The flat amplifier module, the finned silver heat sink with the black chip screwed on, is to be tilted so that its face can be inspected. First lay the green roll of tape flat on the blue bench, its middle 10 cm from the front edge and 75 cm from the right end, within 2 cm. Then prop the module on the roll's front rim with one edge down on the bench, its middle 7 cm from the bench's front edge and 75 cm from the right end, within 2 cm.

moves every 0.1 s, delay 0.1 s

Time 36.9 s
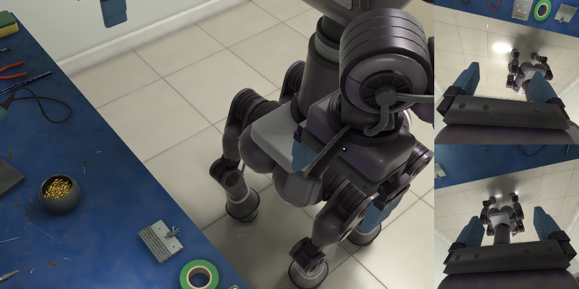C548 R453613424500600499439501580094e422598499 L535611329500600500440500580094e621582320

hold
L499501500500501500500
L497502500500502500500
L493504501500504500500
L489507501500507500500
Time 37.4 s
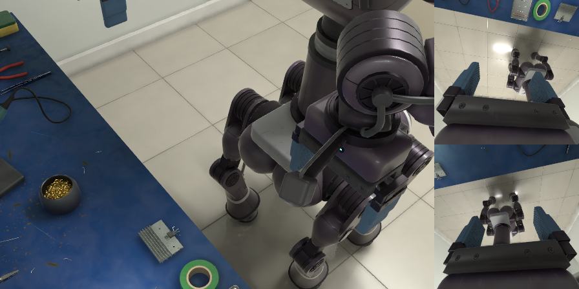C548 R453613424500600499440501580094e422598499 L535611329500600500441500581094e621583320

L485510501500510500500e484514494
L481512502500512500500e481509494
L477515503500515500500e477511494
L475516504500518500500
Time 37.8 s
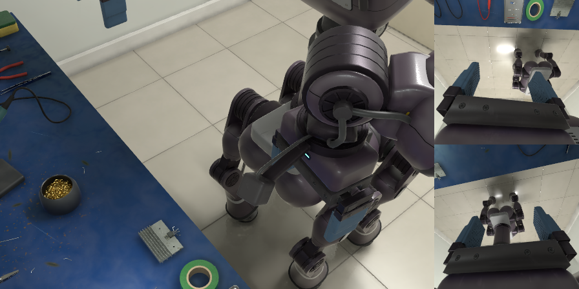C548 R453613424500600499440501580094e422599499 L527616330500600500455500589094e614588317

L474519504500519500500
L473521503500519500500e474513496
L474521503500518501500e477507497
L476521504500518501500
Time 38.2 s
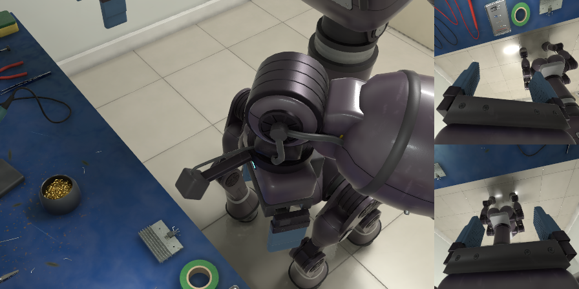C548 R453613423500600499440501580094e422599499 L516624331500600500482500598094e602595315

L477523504500519500500
L478525503500519500500
L480526502500519501500
L482527502499519501500
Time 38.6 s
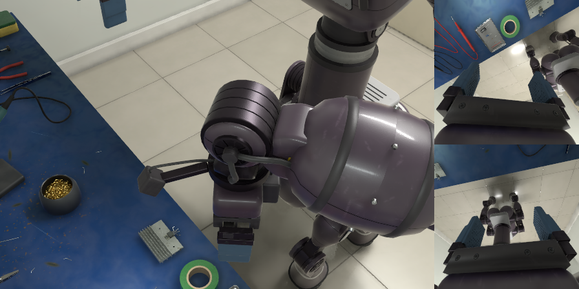C548 R453613424500600499440501580094e422599499 L507635333500600501510499599094e592601315

L483529502499519500500
L483531502500519500500
L485532503500518500500
L488531503500518500500
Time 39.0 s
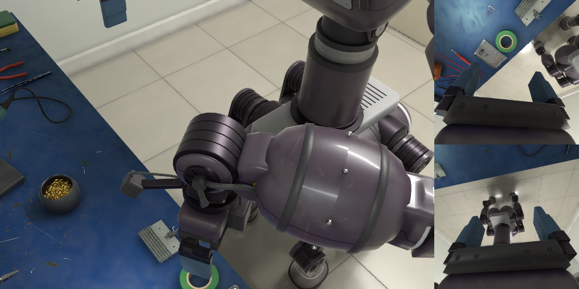C548 R453613424500600499440501580094e422599499 L500648334500600500538499592094e585609317

L491529502500517501500
L494527501500516501500
L497524501500513500500
L499519499500510500500
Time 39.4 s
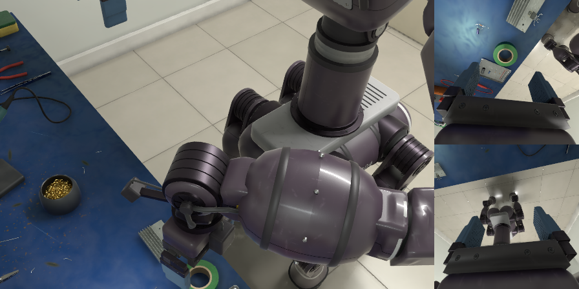C548 R453613424500600499440501580094e422599499 L496660335500600500560500580094e582615319

L500513499500508500500
L500508499500505500500
L500504500
hold
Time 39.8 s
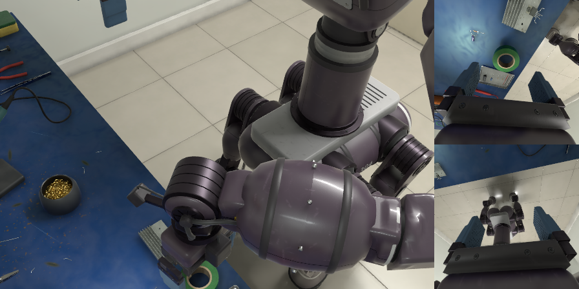C548 R453613424500600499440501580094e422598499 L496665335500600501568499574094e581617319

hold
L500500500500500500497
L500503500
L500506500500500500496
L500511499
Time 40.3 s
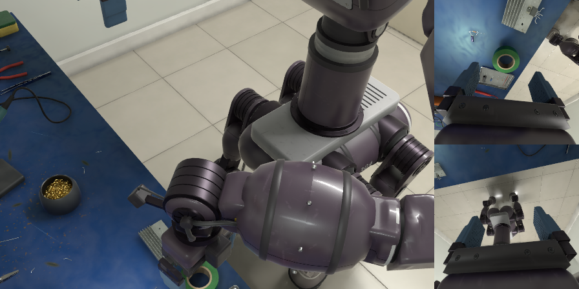C548 R453613424500600499440501580094e422598499 L496666335500600501568499574094e582617320

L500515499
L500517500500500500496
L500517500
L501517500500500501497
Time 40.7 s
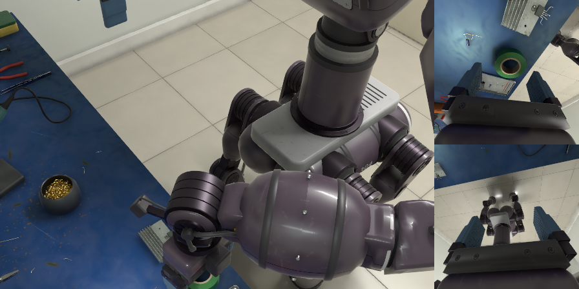C548 R453613424500600499440501580094e422599499 L496673334500600501568499573086e581620321

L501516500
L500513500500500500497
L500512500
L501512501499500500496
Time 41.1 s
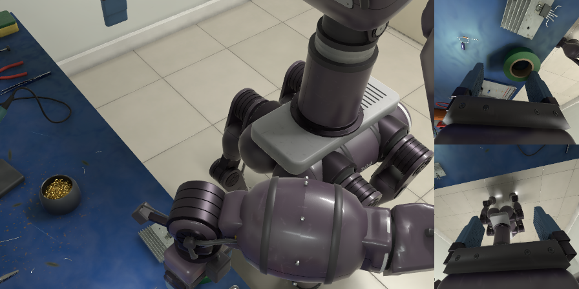C548 R453613424500600499440501580094e422598500 L496676334500600501568499573080e582622322

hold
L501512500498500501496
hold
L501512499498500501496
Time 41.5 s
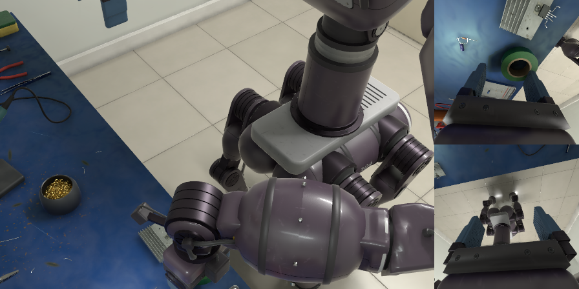C548 R453613424500600499440501580094e422599500 L496677335501600502568498573072e581622322

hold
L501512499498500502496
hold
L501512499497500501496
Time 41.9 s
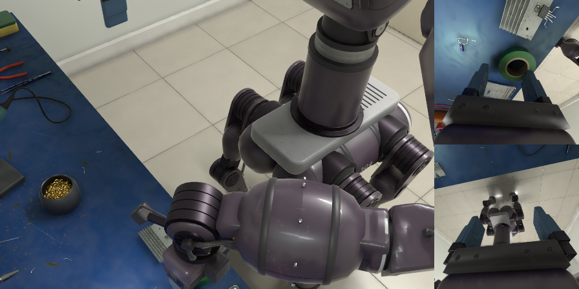C548 R453613424500600499440501580094e422599499 L496677335501600503568498573064e581622322

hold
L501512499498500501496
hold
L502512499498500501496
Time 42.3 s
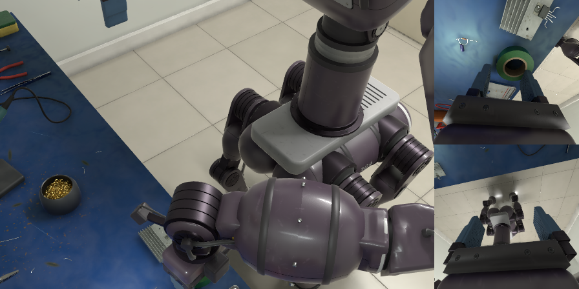C548 R453613424500600499440501580094e422599499 L496677335501600502568497573057e581622322

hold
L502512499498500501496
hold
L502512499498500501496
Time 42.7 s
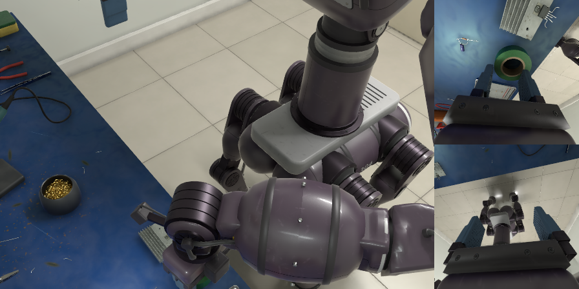C548 R453613424500600499440501580094e422599499 L496677335501600502568498573049e581622322

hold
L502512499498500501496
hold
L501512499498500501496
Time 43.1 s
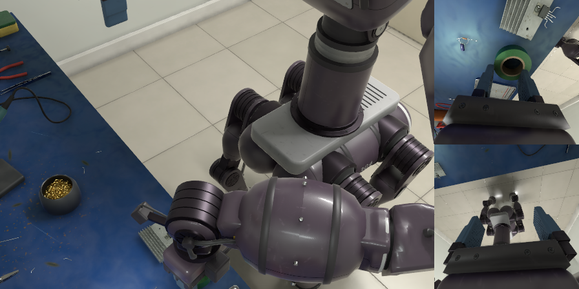C548 R453613424500600499440501580094e422599499 L496676335500600502568499573046e581622322

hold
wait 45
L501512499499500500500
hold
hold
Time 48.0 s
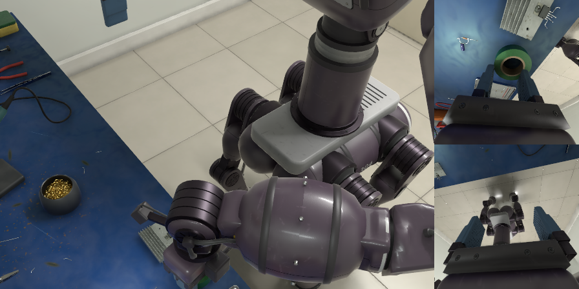C548 R453613424500600499440501580094e422598499 L496676335500600501568499573046e581622322

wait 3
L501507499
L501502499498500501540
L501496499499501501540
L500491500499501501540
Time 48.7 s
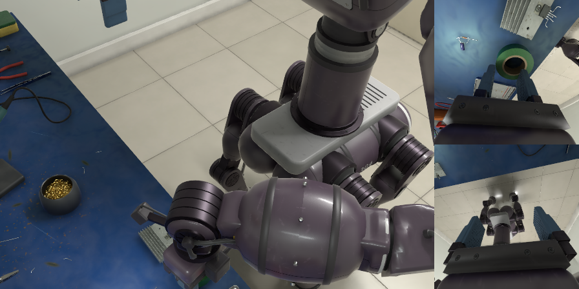C548 R453613424500600499440501580094e422599499 L496676335501600501568499574043e581622321

L499489502499500500540
L498492505500500500535
L496496507
L496498508500500500500
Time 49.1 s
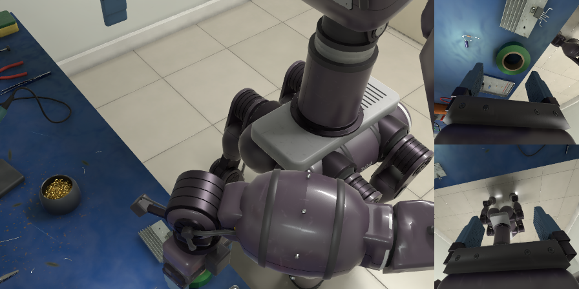C548 R453612424500600499440501580094e422598499 L496672336500600500568500573083e581621321

L496500508
L497502507
L498502504
hold
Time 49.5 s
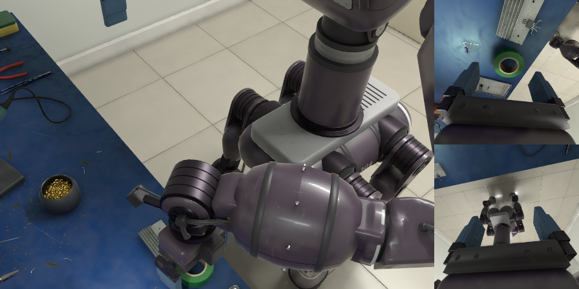C548 R453613424500600499440501580094e422598499 L495671339500600500568500573094e579621321

hold
hold
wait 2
L500503500
hold
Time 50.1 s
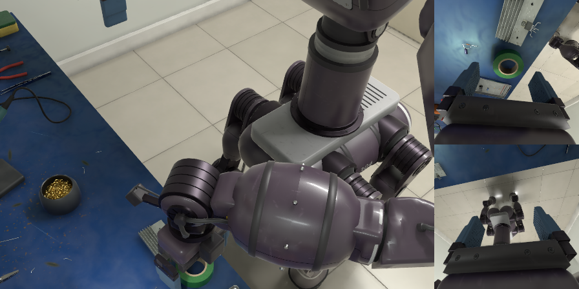C548 R453613424500600499440501580094e422598499 L494671339500600500568500573094e579621321

hold
hold
L500502501
L500504501e499498499
L500506500
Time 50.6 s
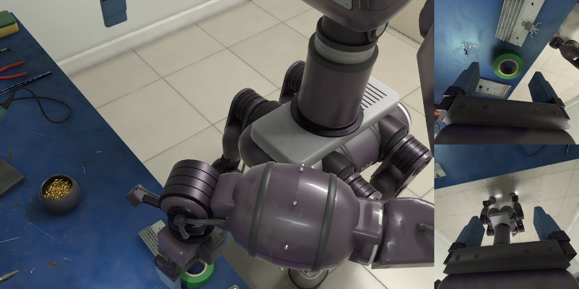C548 R453613424500600499440501580094e422598499 L494672339500600500568500573094e579622321

L500506499
L501506500
L501506500
L500506500
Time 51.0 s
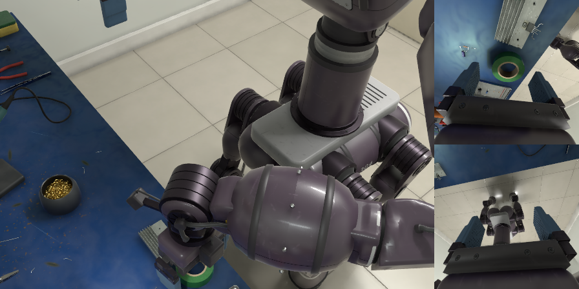C548 R453613424500600499440501580094e422599499 L494674339500600500568500573094e579622321

L499507501
L500507501
L500507500
L500506500
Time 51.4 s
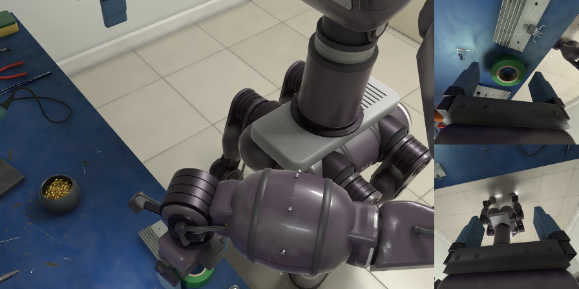C548 R453613424500600499440501580094e422599499 L494677339500600500568500573094e579623322

L500506500
L500506500
L500505500
hold
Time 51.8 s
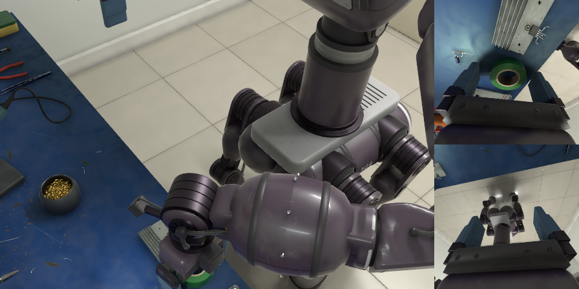C548 R453613424500600499440501580094e422599499 L494679339500600500568500573094e579624322

hold
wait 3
L500499500
hold
hold
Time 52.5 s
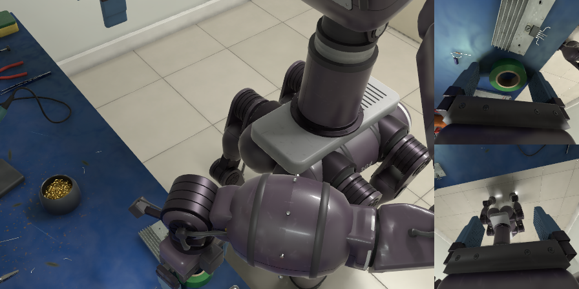C548 R453613424500600499440501580094e422599499 L494680339500600500568500573094e579624323

hold
L500500500500500500496
hold
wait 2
L500500499500500500496
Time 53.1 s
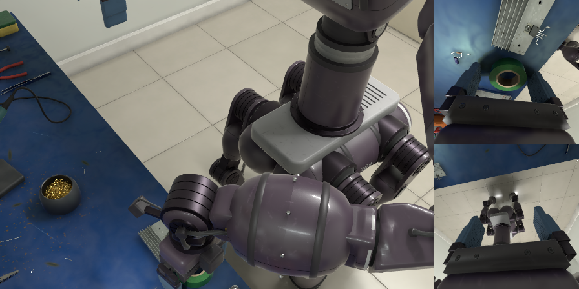C548 R453613424500600499440501580094e422599499 L494680339500600500568500573090e579624323

hold
L500500500500500500496
hold
L500501500500500500496
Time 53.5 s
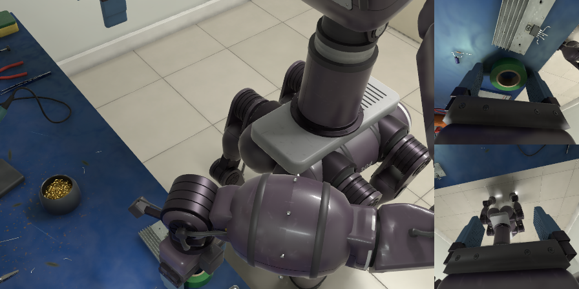C548 R453613424500600499440501580094e422599499 L494680339500600500568500573082e579624322

hold
L500500500500500500496
hold
L500500500500500500496
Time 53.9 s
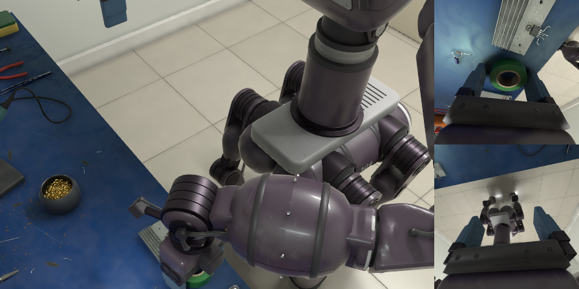C548 R453613424500600499440501580094e422599499 L494680339500600500568500573074e579624323

hold
L500500500500500500496
hold
L500500500500500500496
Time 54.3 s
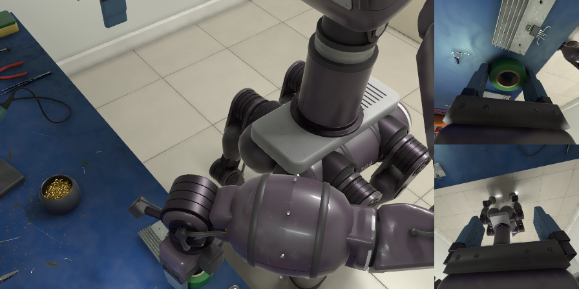C548 R453613424500600499440501580094e422599499 L494680339500600500568500573066e579624323

hold
L500500500500500500496
hold
hold
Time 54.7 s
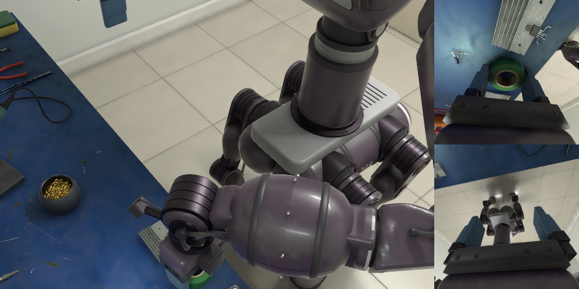C548 R453613424500600499440501580094e422599499 L494680339500600500568500573060e579624323

hold
L500500500500500500496
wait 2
L500499500
L499496500
L499492500
L500489500
L500485500
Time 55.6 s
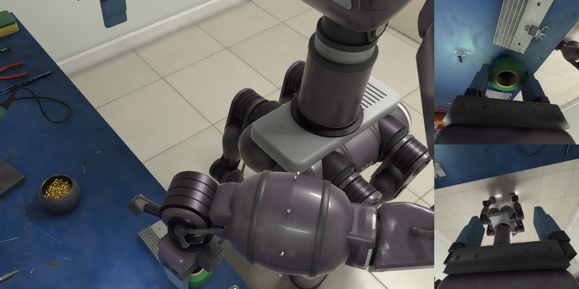C548 R453613424500600499440501580094e422599499 L494677339500600500568500573060e578624322

L498481502
L493479505
L489480508
L484485512
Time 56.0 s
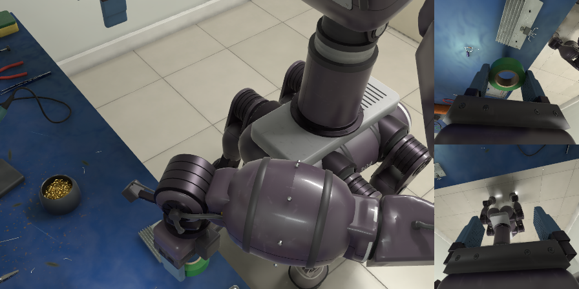C548 R453613424500600499440501580094e422599499 L492669340499600500568500573060e577621321

L481491515
L478495516
L477497515
L477498515
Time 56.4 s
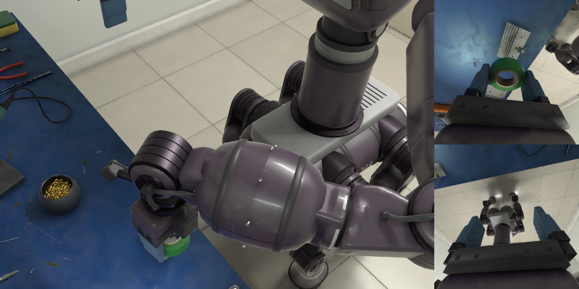C548 R453613424500600499440501580094e422599499 L484666347500600500568500573060e569621323

L478500515
L478501515
L478501515
L477501515
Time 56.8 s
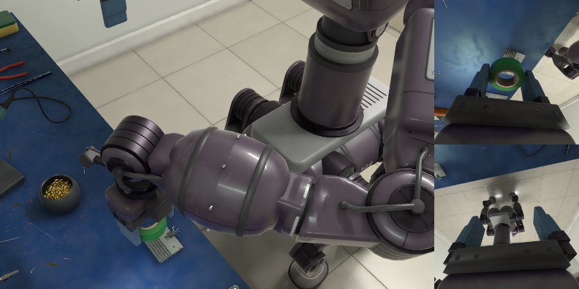C548 R453613424500600499440501580094e422599499 L474666353500600500568500573060e558623327

L478503516
L478504515
L478506515
L478510514
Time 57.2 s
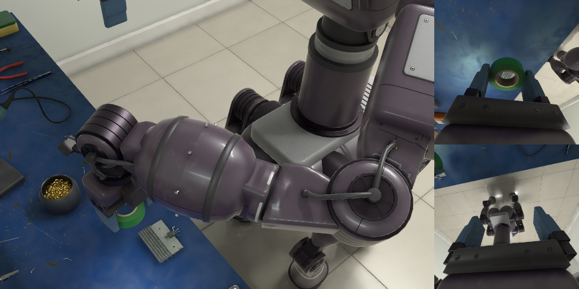C548 R453613424500600499440501580094e422599499 L464667360500600500568500573060e548624332

L481513513
L487516509
L493517505
L497515502
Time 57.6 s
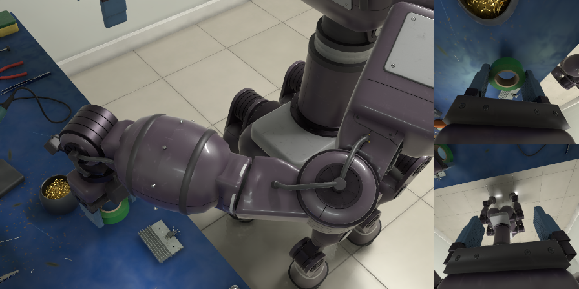C548 R453613424500600499440501580094e422599499 L457673365500600500568500573060e540626338

L499512502
L500508500
L501505500
hold
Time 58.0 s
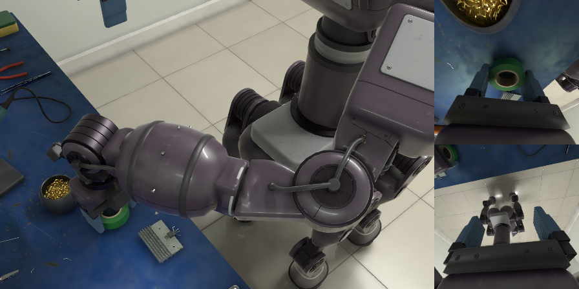C548 R453613424500600499440501580094e422599499 L457678365500600500568500573060e540629340

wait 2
L500500500
L500501500
L500502500
L500502500
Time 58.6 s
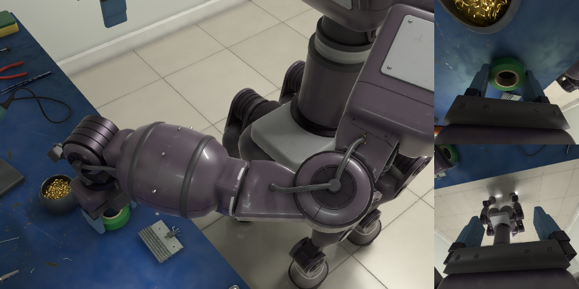C548 R453613424500600499440501580094e422599499 L457678365500600500568500573060e540629340

L500502500
L500502500
hold
L500501500
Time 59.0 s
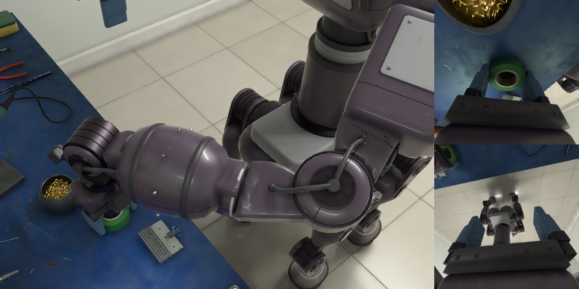C548 R453613424500600499440501580094e422599499 L457679365500600500568500573060e540630340

L500501501
L501501501
L501501500
L500501499
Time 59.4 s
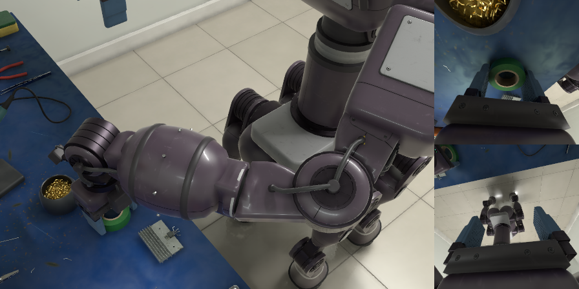C548 R453613424500600499440501580094e422599499 L457680366500600500568500573060e540630340

L499501500
hold
L500500500
hold
hold
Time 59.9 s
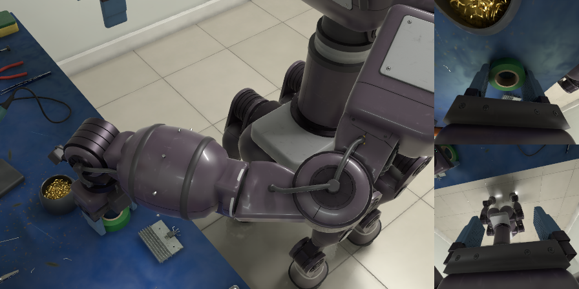C548 R453613424500600499440501580094e422599499 L457680366500600500568500573060e540630340

hold
hold
hold
L500500500500500500534
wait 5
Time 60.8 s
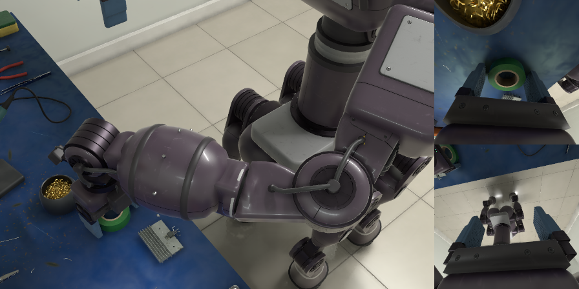C548 R453613424500600499440501580094e422599499 L457680366500600500568500573082e540630340

hold
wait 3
L500499500
L500498500
L501496500
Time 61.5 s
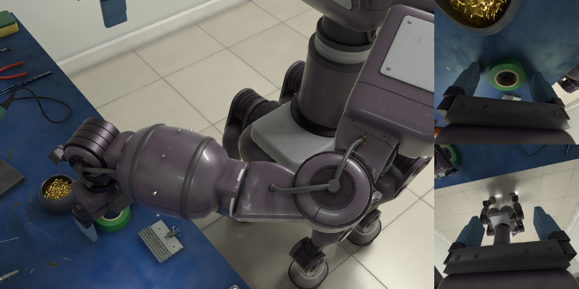C548 R453613424500600499440501580094e422599499 L457679366500600500568500573094e540630340

L501494500
L500492500500499500500
L499490500500497500500
L500488499500495500500
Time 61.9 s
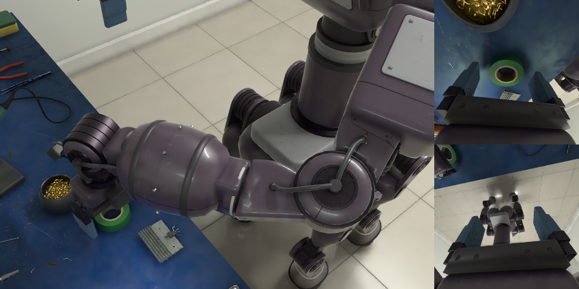C548 R453613424500600499440501580094e422599499 L457677366500600500567500574094e540629340

L501486499500493500500
L502484499500489500500
L503484499500486500500
L505485497500484500500
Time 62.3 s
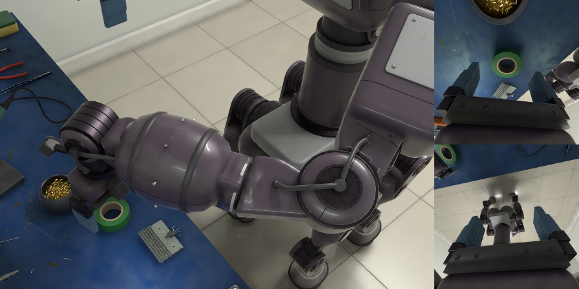C548 R453613424500600499440501580094e422599499 L458670365499600500557500582094e540627339

L507487496500483500500
L510490495500482499500
L512494494500481499500
L513497492500481500500
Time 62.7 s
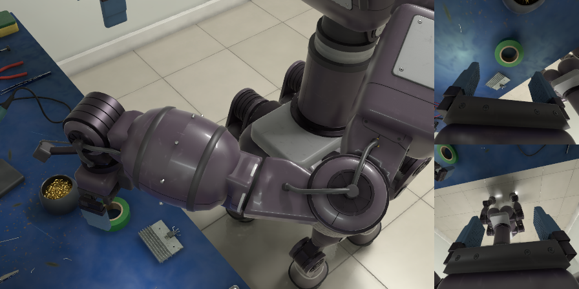C548 R453613424500600499440501580094e422599499 L461665363500600500533500594094e543627337

L514499491500481500500
L514501491500481500500
L514501492500481500500
L514502493500481500500
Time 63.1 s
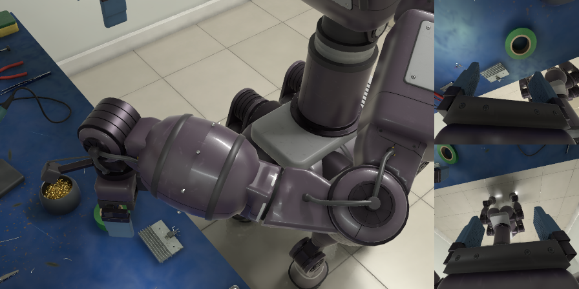C548 R453613424500600499440501580094e422599499 L466665360500600500505500600094e549629335

L514503491500481500500
L514505491500481500500
L513505492500481500500
L513506493500481500500
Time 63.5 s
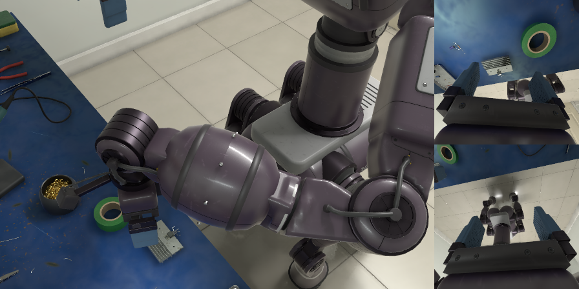C548 R453613424500600499440501580094e422599499 L472666356499600500476500597094e555633333

L512506493500482500500e513504498
L510507495500483500500
L507507497500485500500
L504508498500488500500
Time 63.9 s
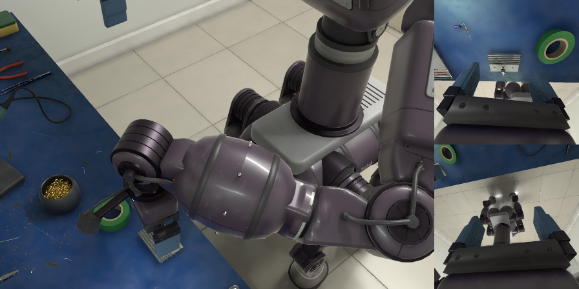C548 R453613424500600499440501580094e422598499 L477669353499600500451500587094e561635333

L502507498501491500500
L501505499501494500500
L501503500500496500500
hold
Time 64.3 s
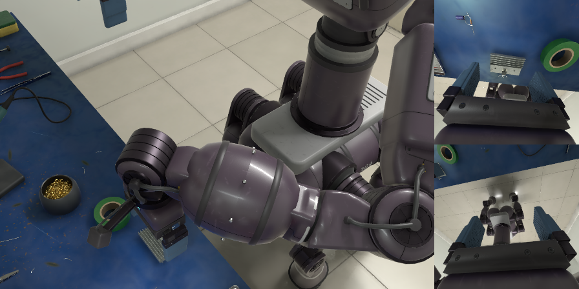C548 R453613424500600499440501580094e422599499 L477671352499600500440499580094e563638334

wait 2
L500501500
L500503500
L500505500
L500506500
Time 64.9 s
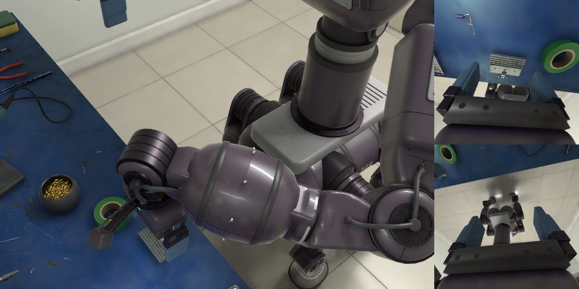C548 R453613424500600499440501580094e422598499 L478672352499600500440500580094e563638334

L500506500
L500506500
L500505500
L500505500
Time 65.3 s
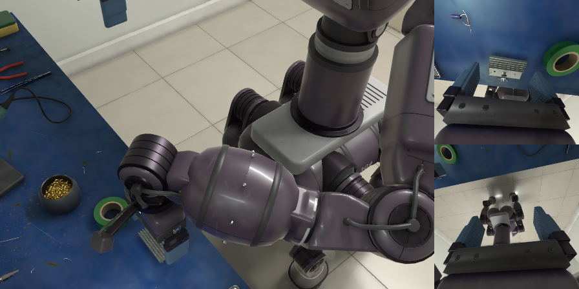C548 R453613424500600499440501580094e422599499 L478675352499600500440500580094e563639335

L500505500
L500506500
L501506500
L501505500
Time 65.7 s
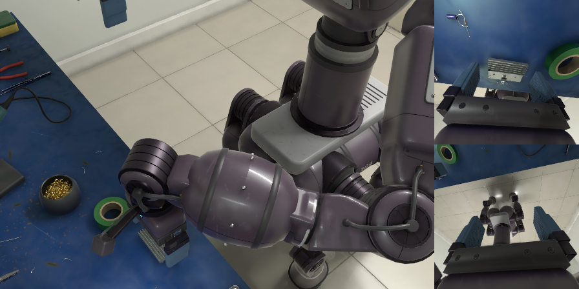C548 R453613424500600499440501580094e422598499 L478677352499600500440500580094e564640335

L500505499
L500506500
L500505500
hold
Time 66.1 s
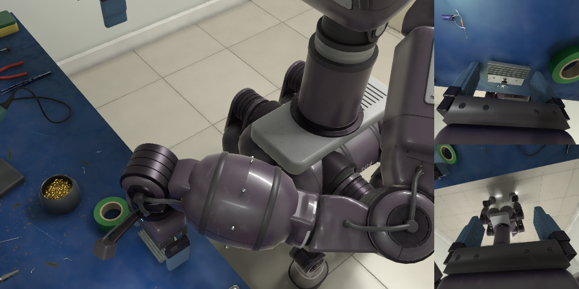C548 R453613424500600499440501580094e422598499 L478680352499600500440500580094e564641336

L500500500
hold
hold
L500500500500500500496
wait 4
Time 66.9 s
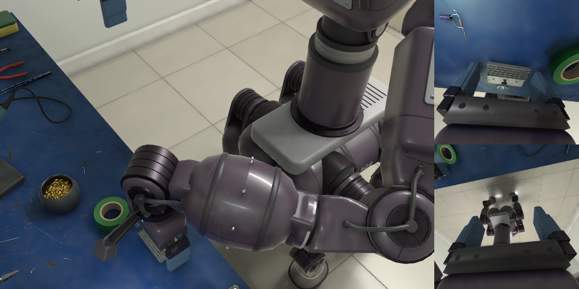C548 R453613424500600499440501580094e422599499 L478680352499600500440500580094e564641336

L500500500500500500496
hold
L500500500500500500496
hold
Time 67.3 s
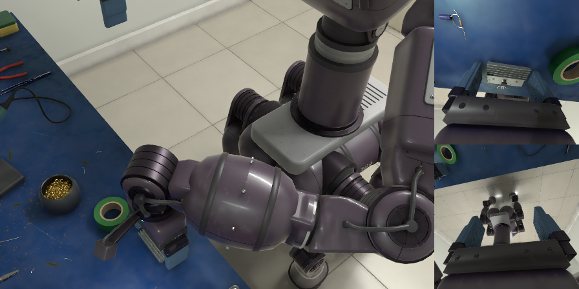C548 R453613424500600499440501580094e422599499 L478680352499600500440500580086e564641336

L500500500500500500496
hold
L500500500500500500496
hold
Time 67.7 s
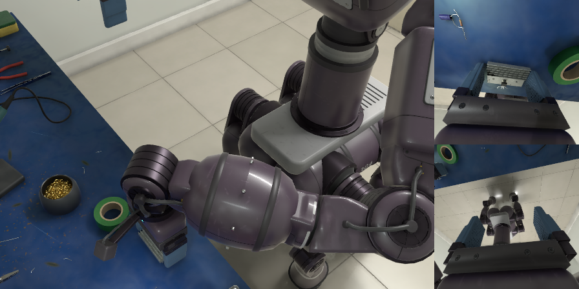C548 R453613424500600499440501580094e422599499 L478680352499600500440500580078e564641336

L500500500500500500496
hold
L500500500500500500496
hold
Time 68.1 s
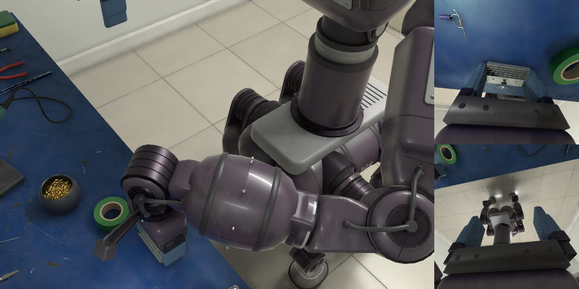C548 R453613424500600499440501580094e422599499 L478680352499600500440500580070e564641336

L500500500500500500496
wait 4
L500499500
L500498500
L500495499
L500492499
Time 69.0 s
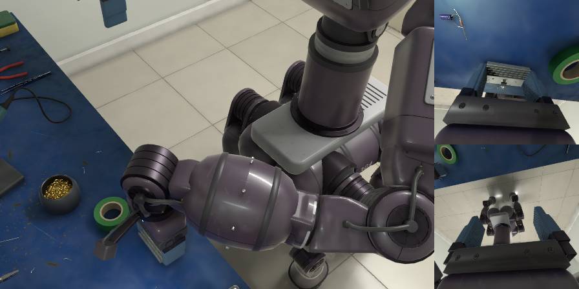C548 R453613424500600499440501580094e422599499 L478680352499600500440500580069e564641336

L500489500
L499487501499500501500
L498485501497500503500
L497484503496500505500
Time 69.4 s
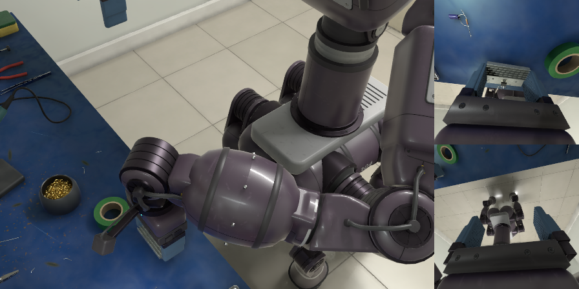C548 R453613424500600499440501580094e422598499 L478675352499600500440500580069e564639335

L494486507495500506500
L492488511495500507500
L491492513494500507500
L490494514494500508500
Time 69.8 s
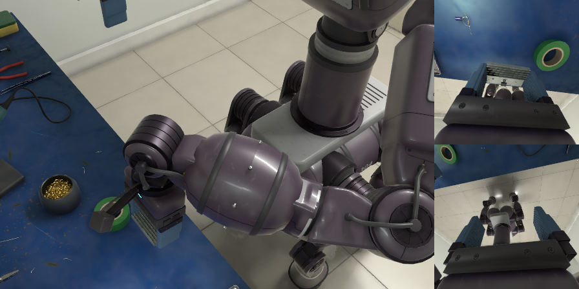C548 R453613424500600499440501580094e422598499 L475669355490599493440500580069e563638334

L489497515494500508500
L490499515494500508500
L490500516494500508500
L490500515494500508500
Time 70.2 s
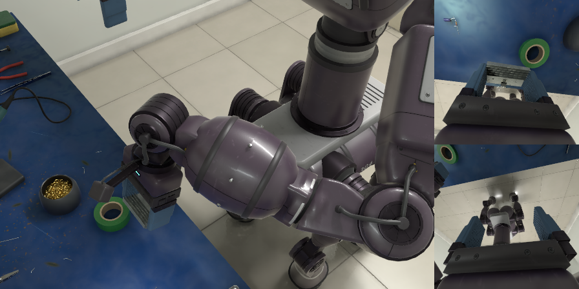C548 R453613424500600499440501580094e422599499 L471668361478596484440500580069e561640336

L490502515494500507500e493503505
L490504515494500507500
L491506514494500508500
L492508512495500507500
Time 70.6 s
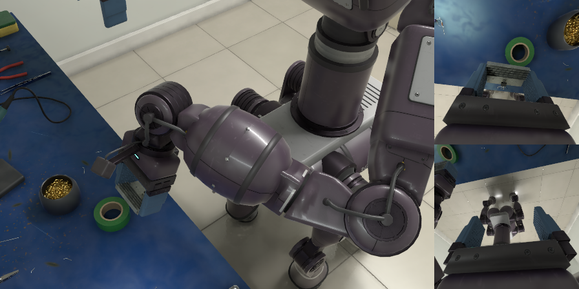C548 R453613424500600499440501580094e422599499 L467668368468591475440501580069e558642339

L494510508496500506500
L496511505497500504500
L498510502498501503500
L499508500
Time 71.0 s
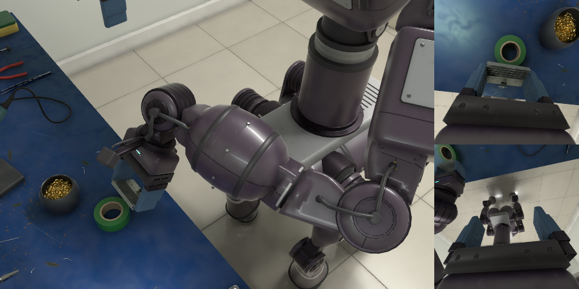C548 R453613424500600499440501580094e422599499 L465673372460586469439500580069e558645342

L500506500
L500504500
hold
hold
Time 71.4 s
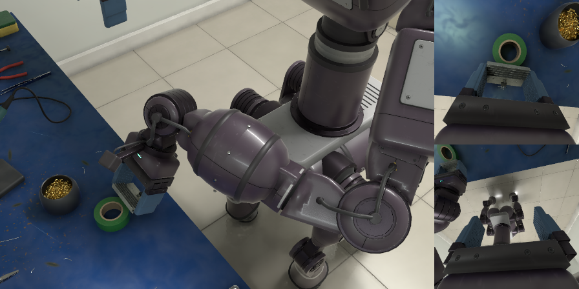C548 R453613424500600499440501580094e422599499 L464675372459586469440500580069e559646342

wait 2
L501501501
L501502501
L501502501
L501502500
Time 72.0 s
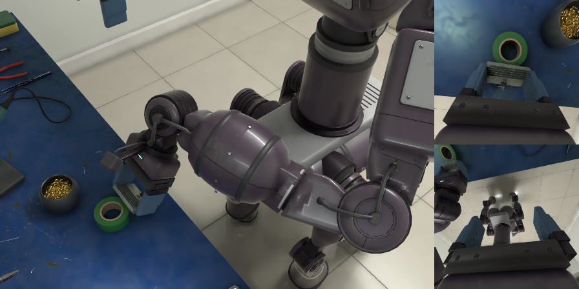C548 R453613424500600499440501580094e422599499 L465676372459586469440500580069e559647343

hold
L500501500
L500501500
L500502500
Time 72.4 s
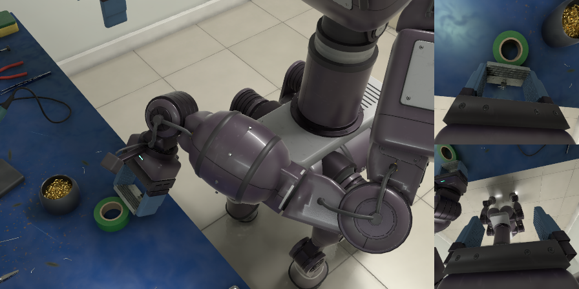C548 R453613424500600499440501580094e422599499 L465677372459586469440500580069e559647343

hold
L499501501
hold
L500500500
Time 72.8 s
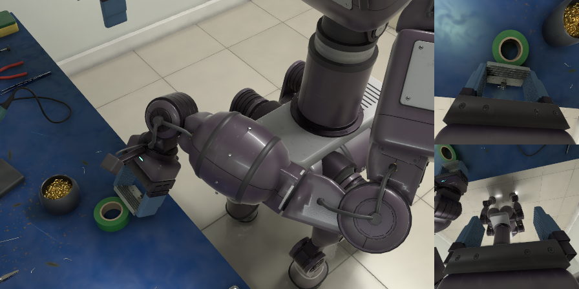C548 R453613424500600499440501580094e422599499 L465677373459586469440500580069e559647343

L501501500
hold
L500501500
hold
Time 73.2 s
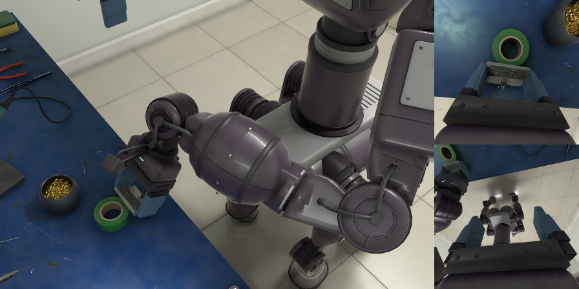C548 R453613424500600499440501580094e422599499 L465678373459586469440500580069e559648343

hold
L499501500
hold
hold
L500500500
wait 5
L500500500500499500525
hold
hold
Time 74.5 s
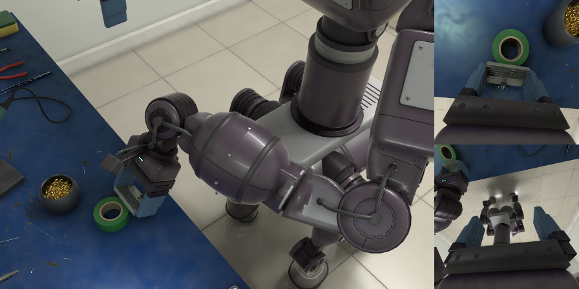C548 R453613424500600499440501580094e422599499 L465678373459586469440500580069e559648343

hold
hold
hold
hold
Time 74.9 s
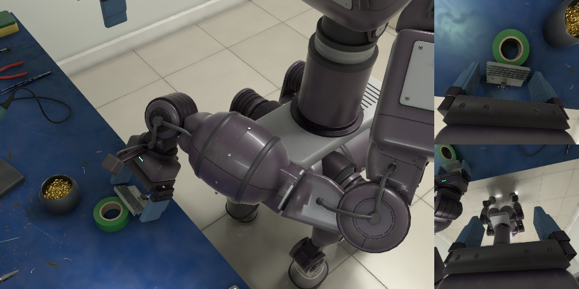C548 R453613424500600499440501580094e422599499 L465678373459586469439500580094e559648343

hold
L501498501
L502495502
L505489503
L508484505
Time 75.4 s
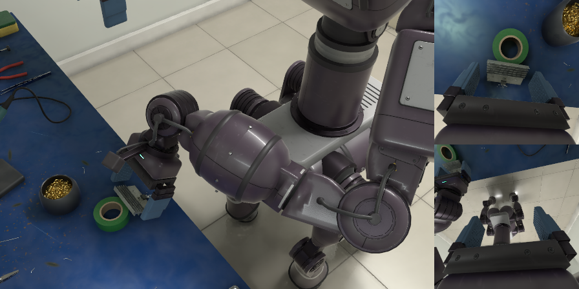C548 R453613424500600499440501580094e422599499 L465676373459586469439500580094e559648343

L510480507
L512476508
L514474507
L516473505
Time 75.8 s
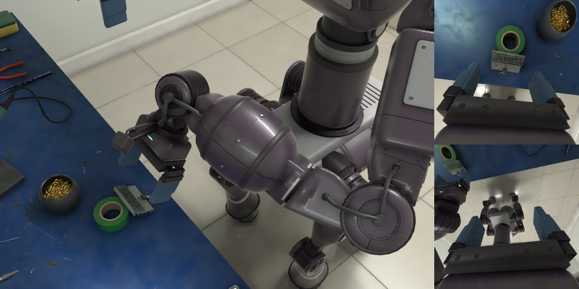C548 R453613424500600499440501580094e422599499 L470666376459586469439500580094e560646342

L517474501e503490491
L517474497
L517475494
L518476492
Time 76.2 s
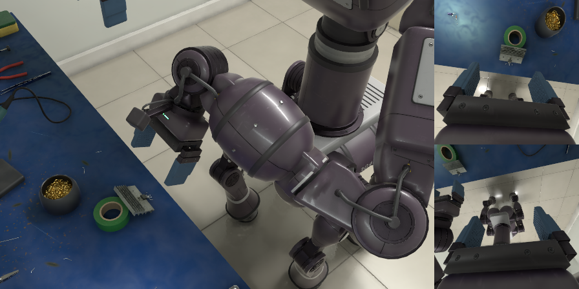C548 R453613424500600499440501580094e422598500 L477655376459585469439500580094e561643338

L518476489
L519477488
L519478487e513483484
L517479488e513471478
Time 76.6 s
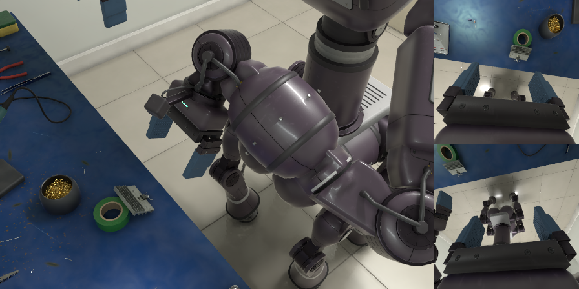C548 R453613424500600499440501580094e422598499 L486645371459586469439500580094e566639334

L514482489e511467478
L511486492e510471483
L508491494e507482490
L504494496
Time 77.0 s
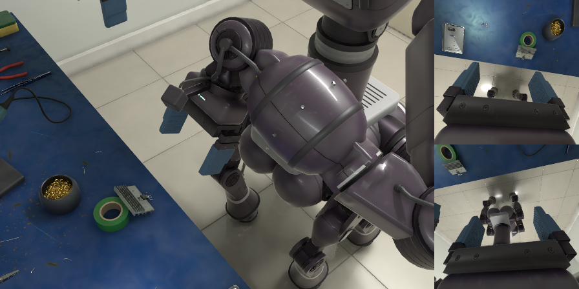C548 R453613424500600499440501580094e422599500 L491637367459585468439500580094e571626325

L502497499
hold
hold
hold
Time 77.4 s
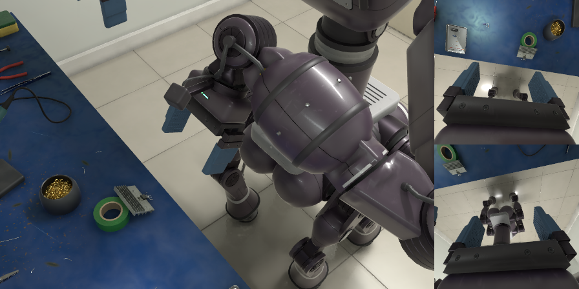C548 R453613424500600499440501580094e422599499 L492636367459586469439500580094e572624324

hold
hold
hold
hold
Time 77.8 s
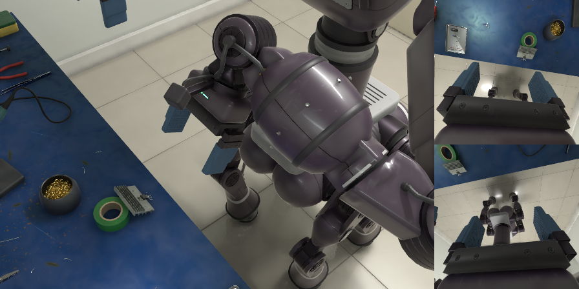C548 R453613424500600499440501580094e422598499 L492636367459586469439500580094e572624324

hold
hold
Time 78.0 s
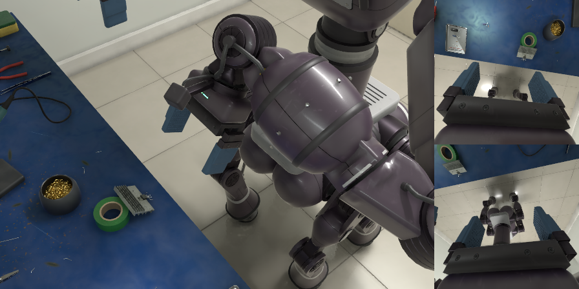C548 R453613424500600499440501580094e422598499 L492636367459586469439500580094e572624324

hold
hold
hold
hold
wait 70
done
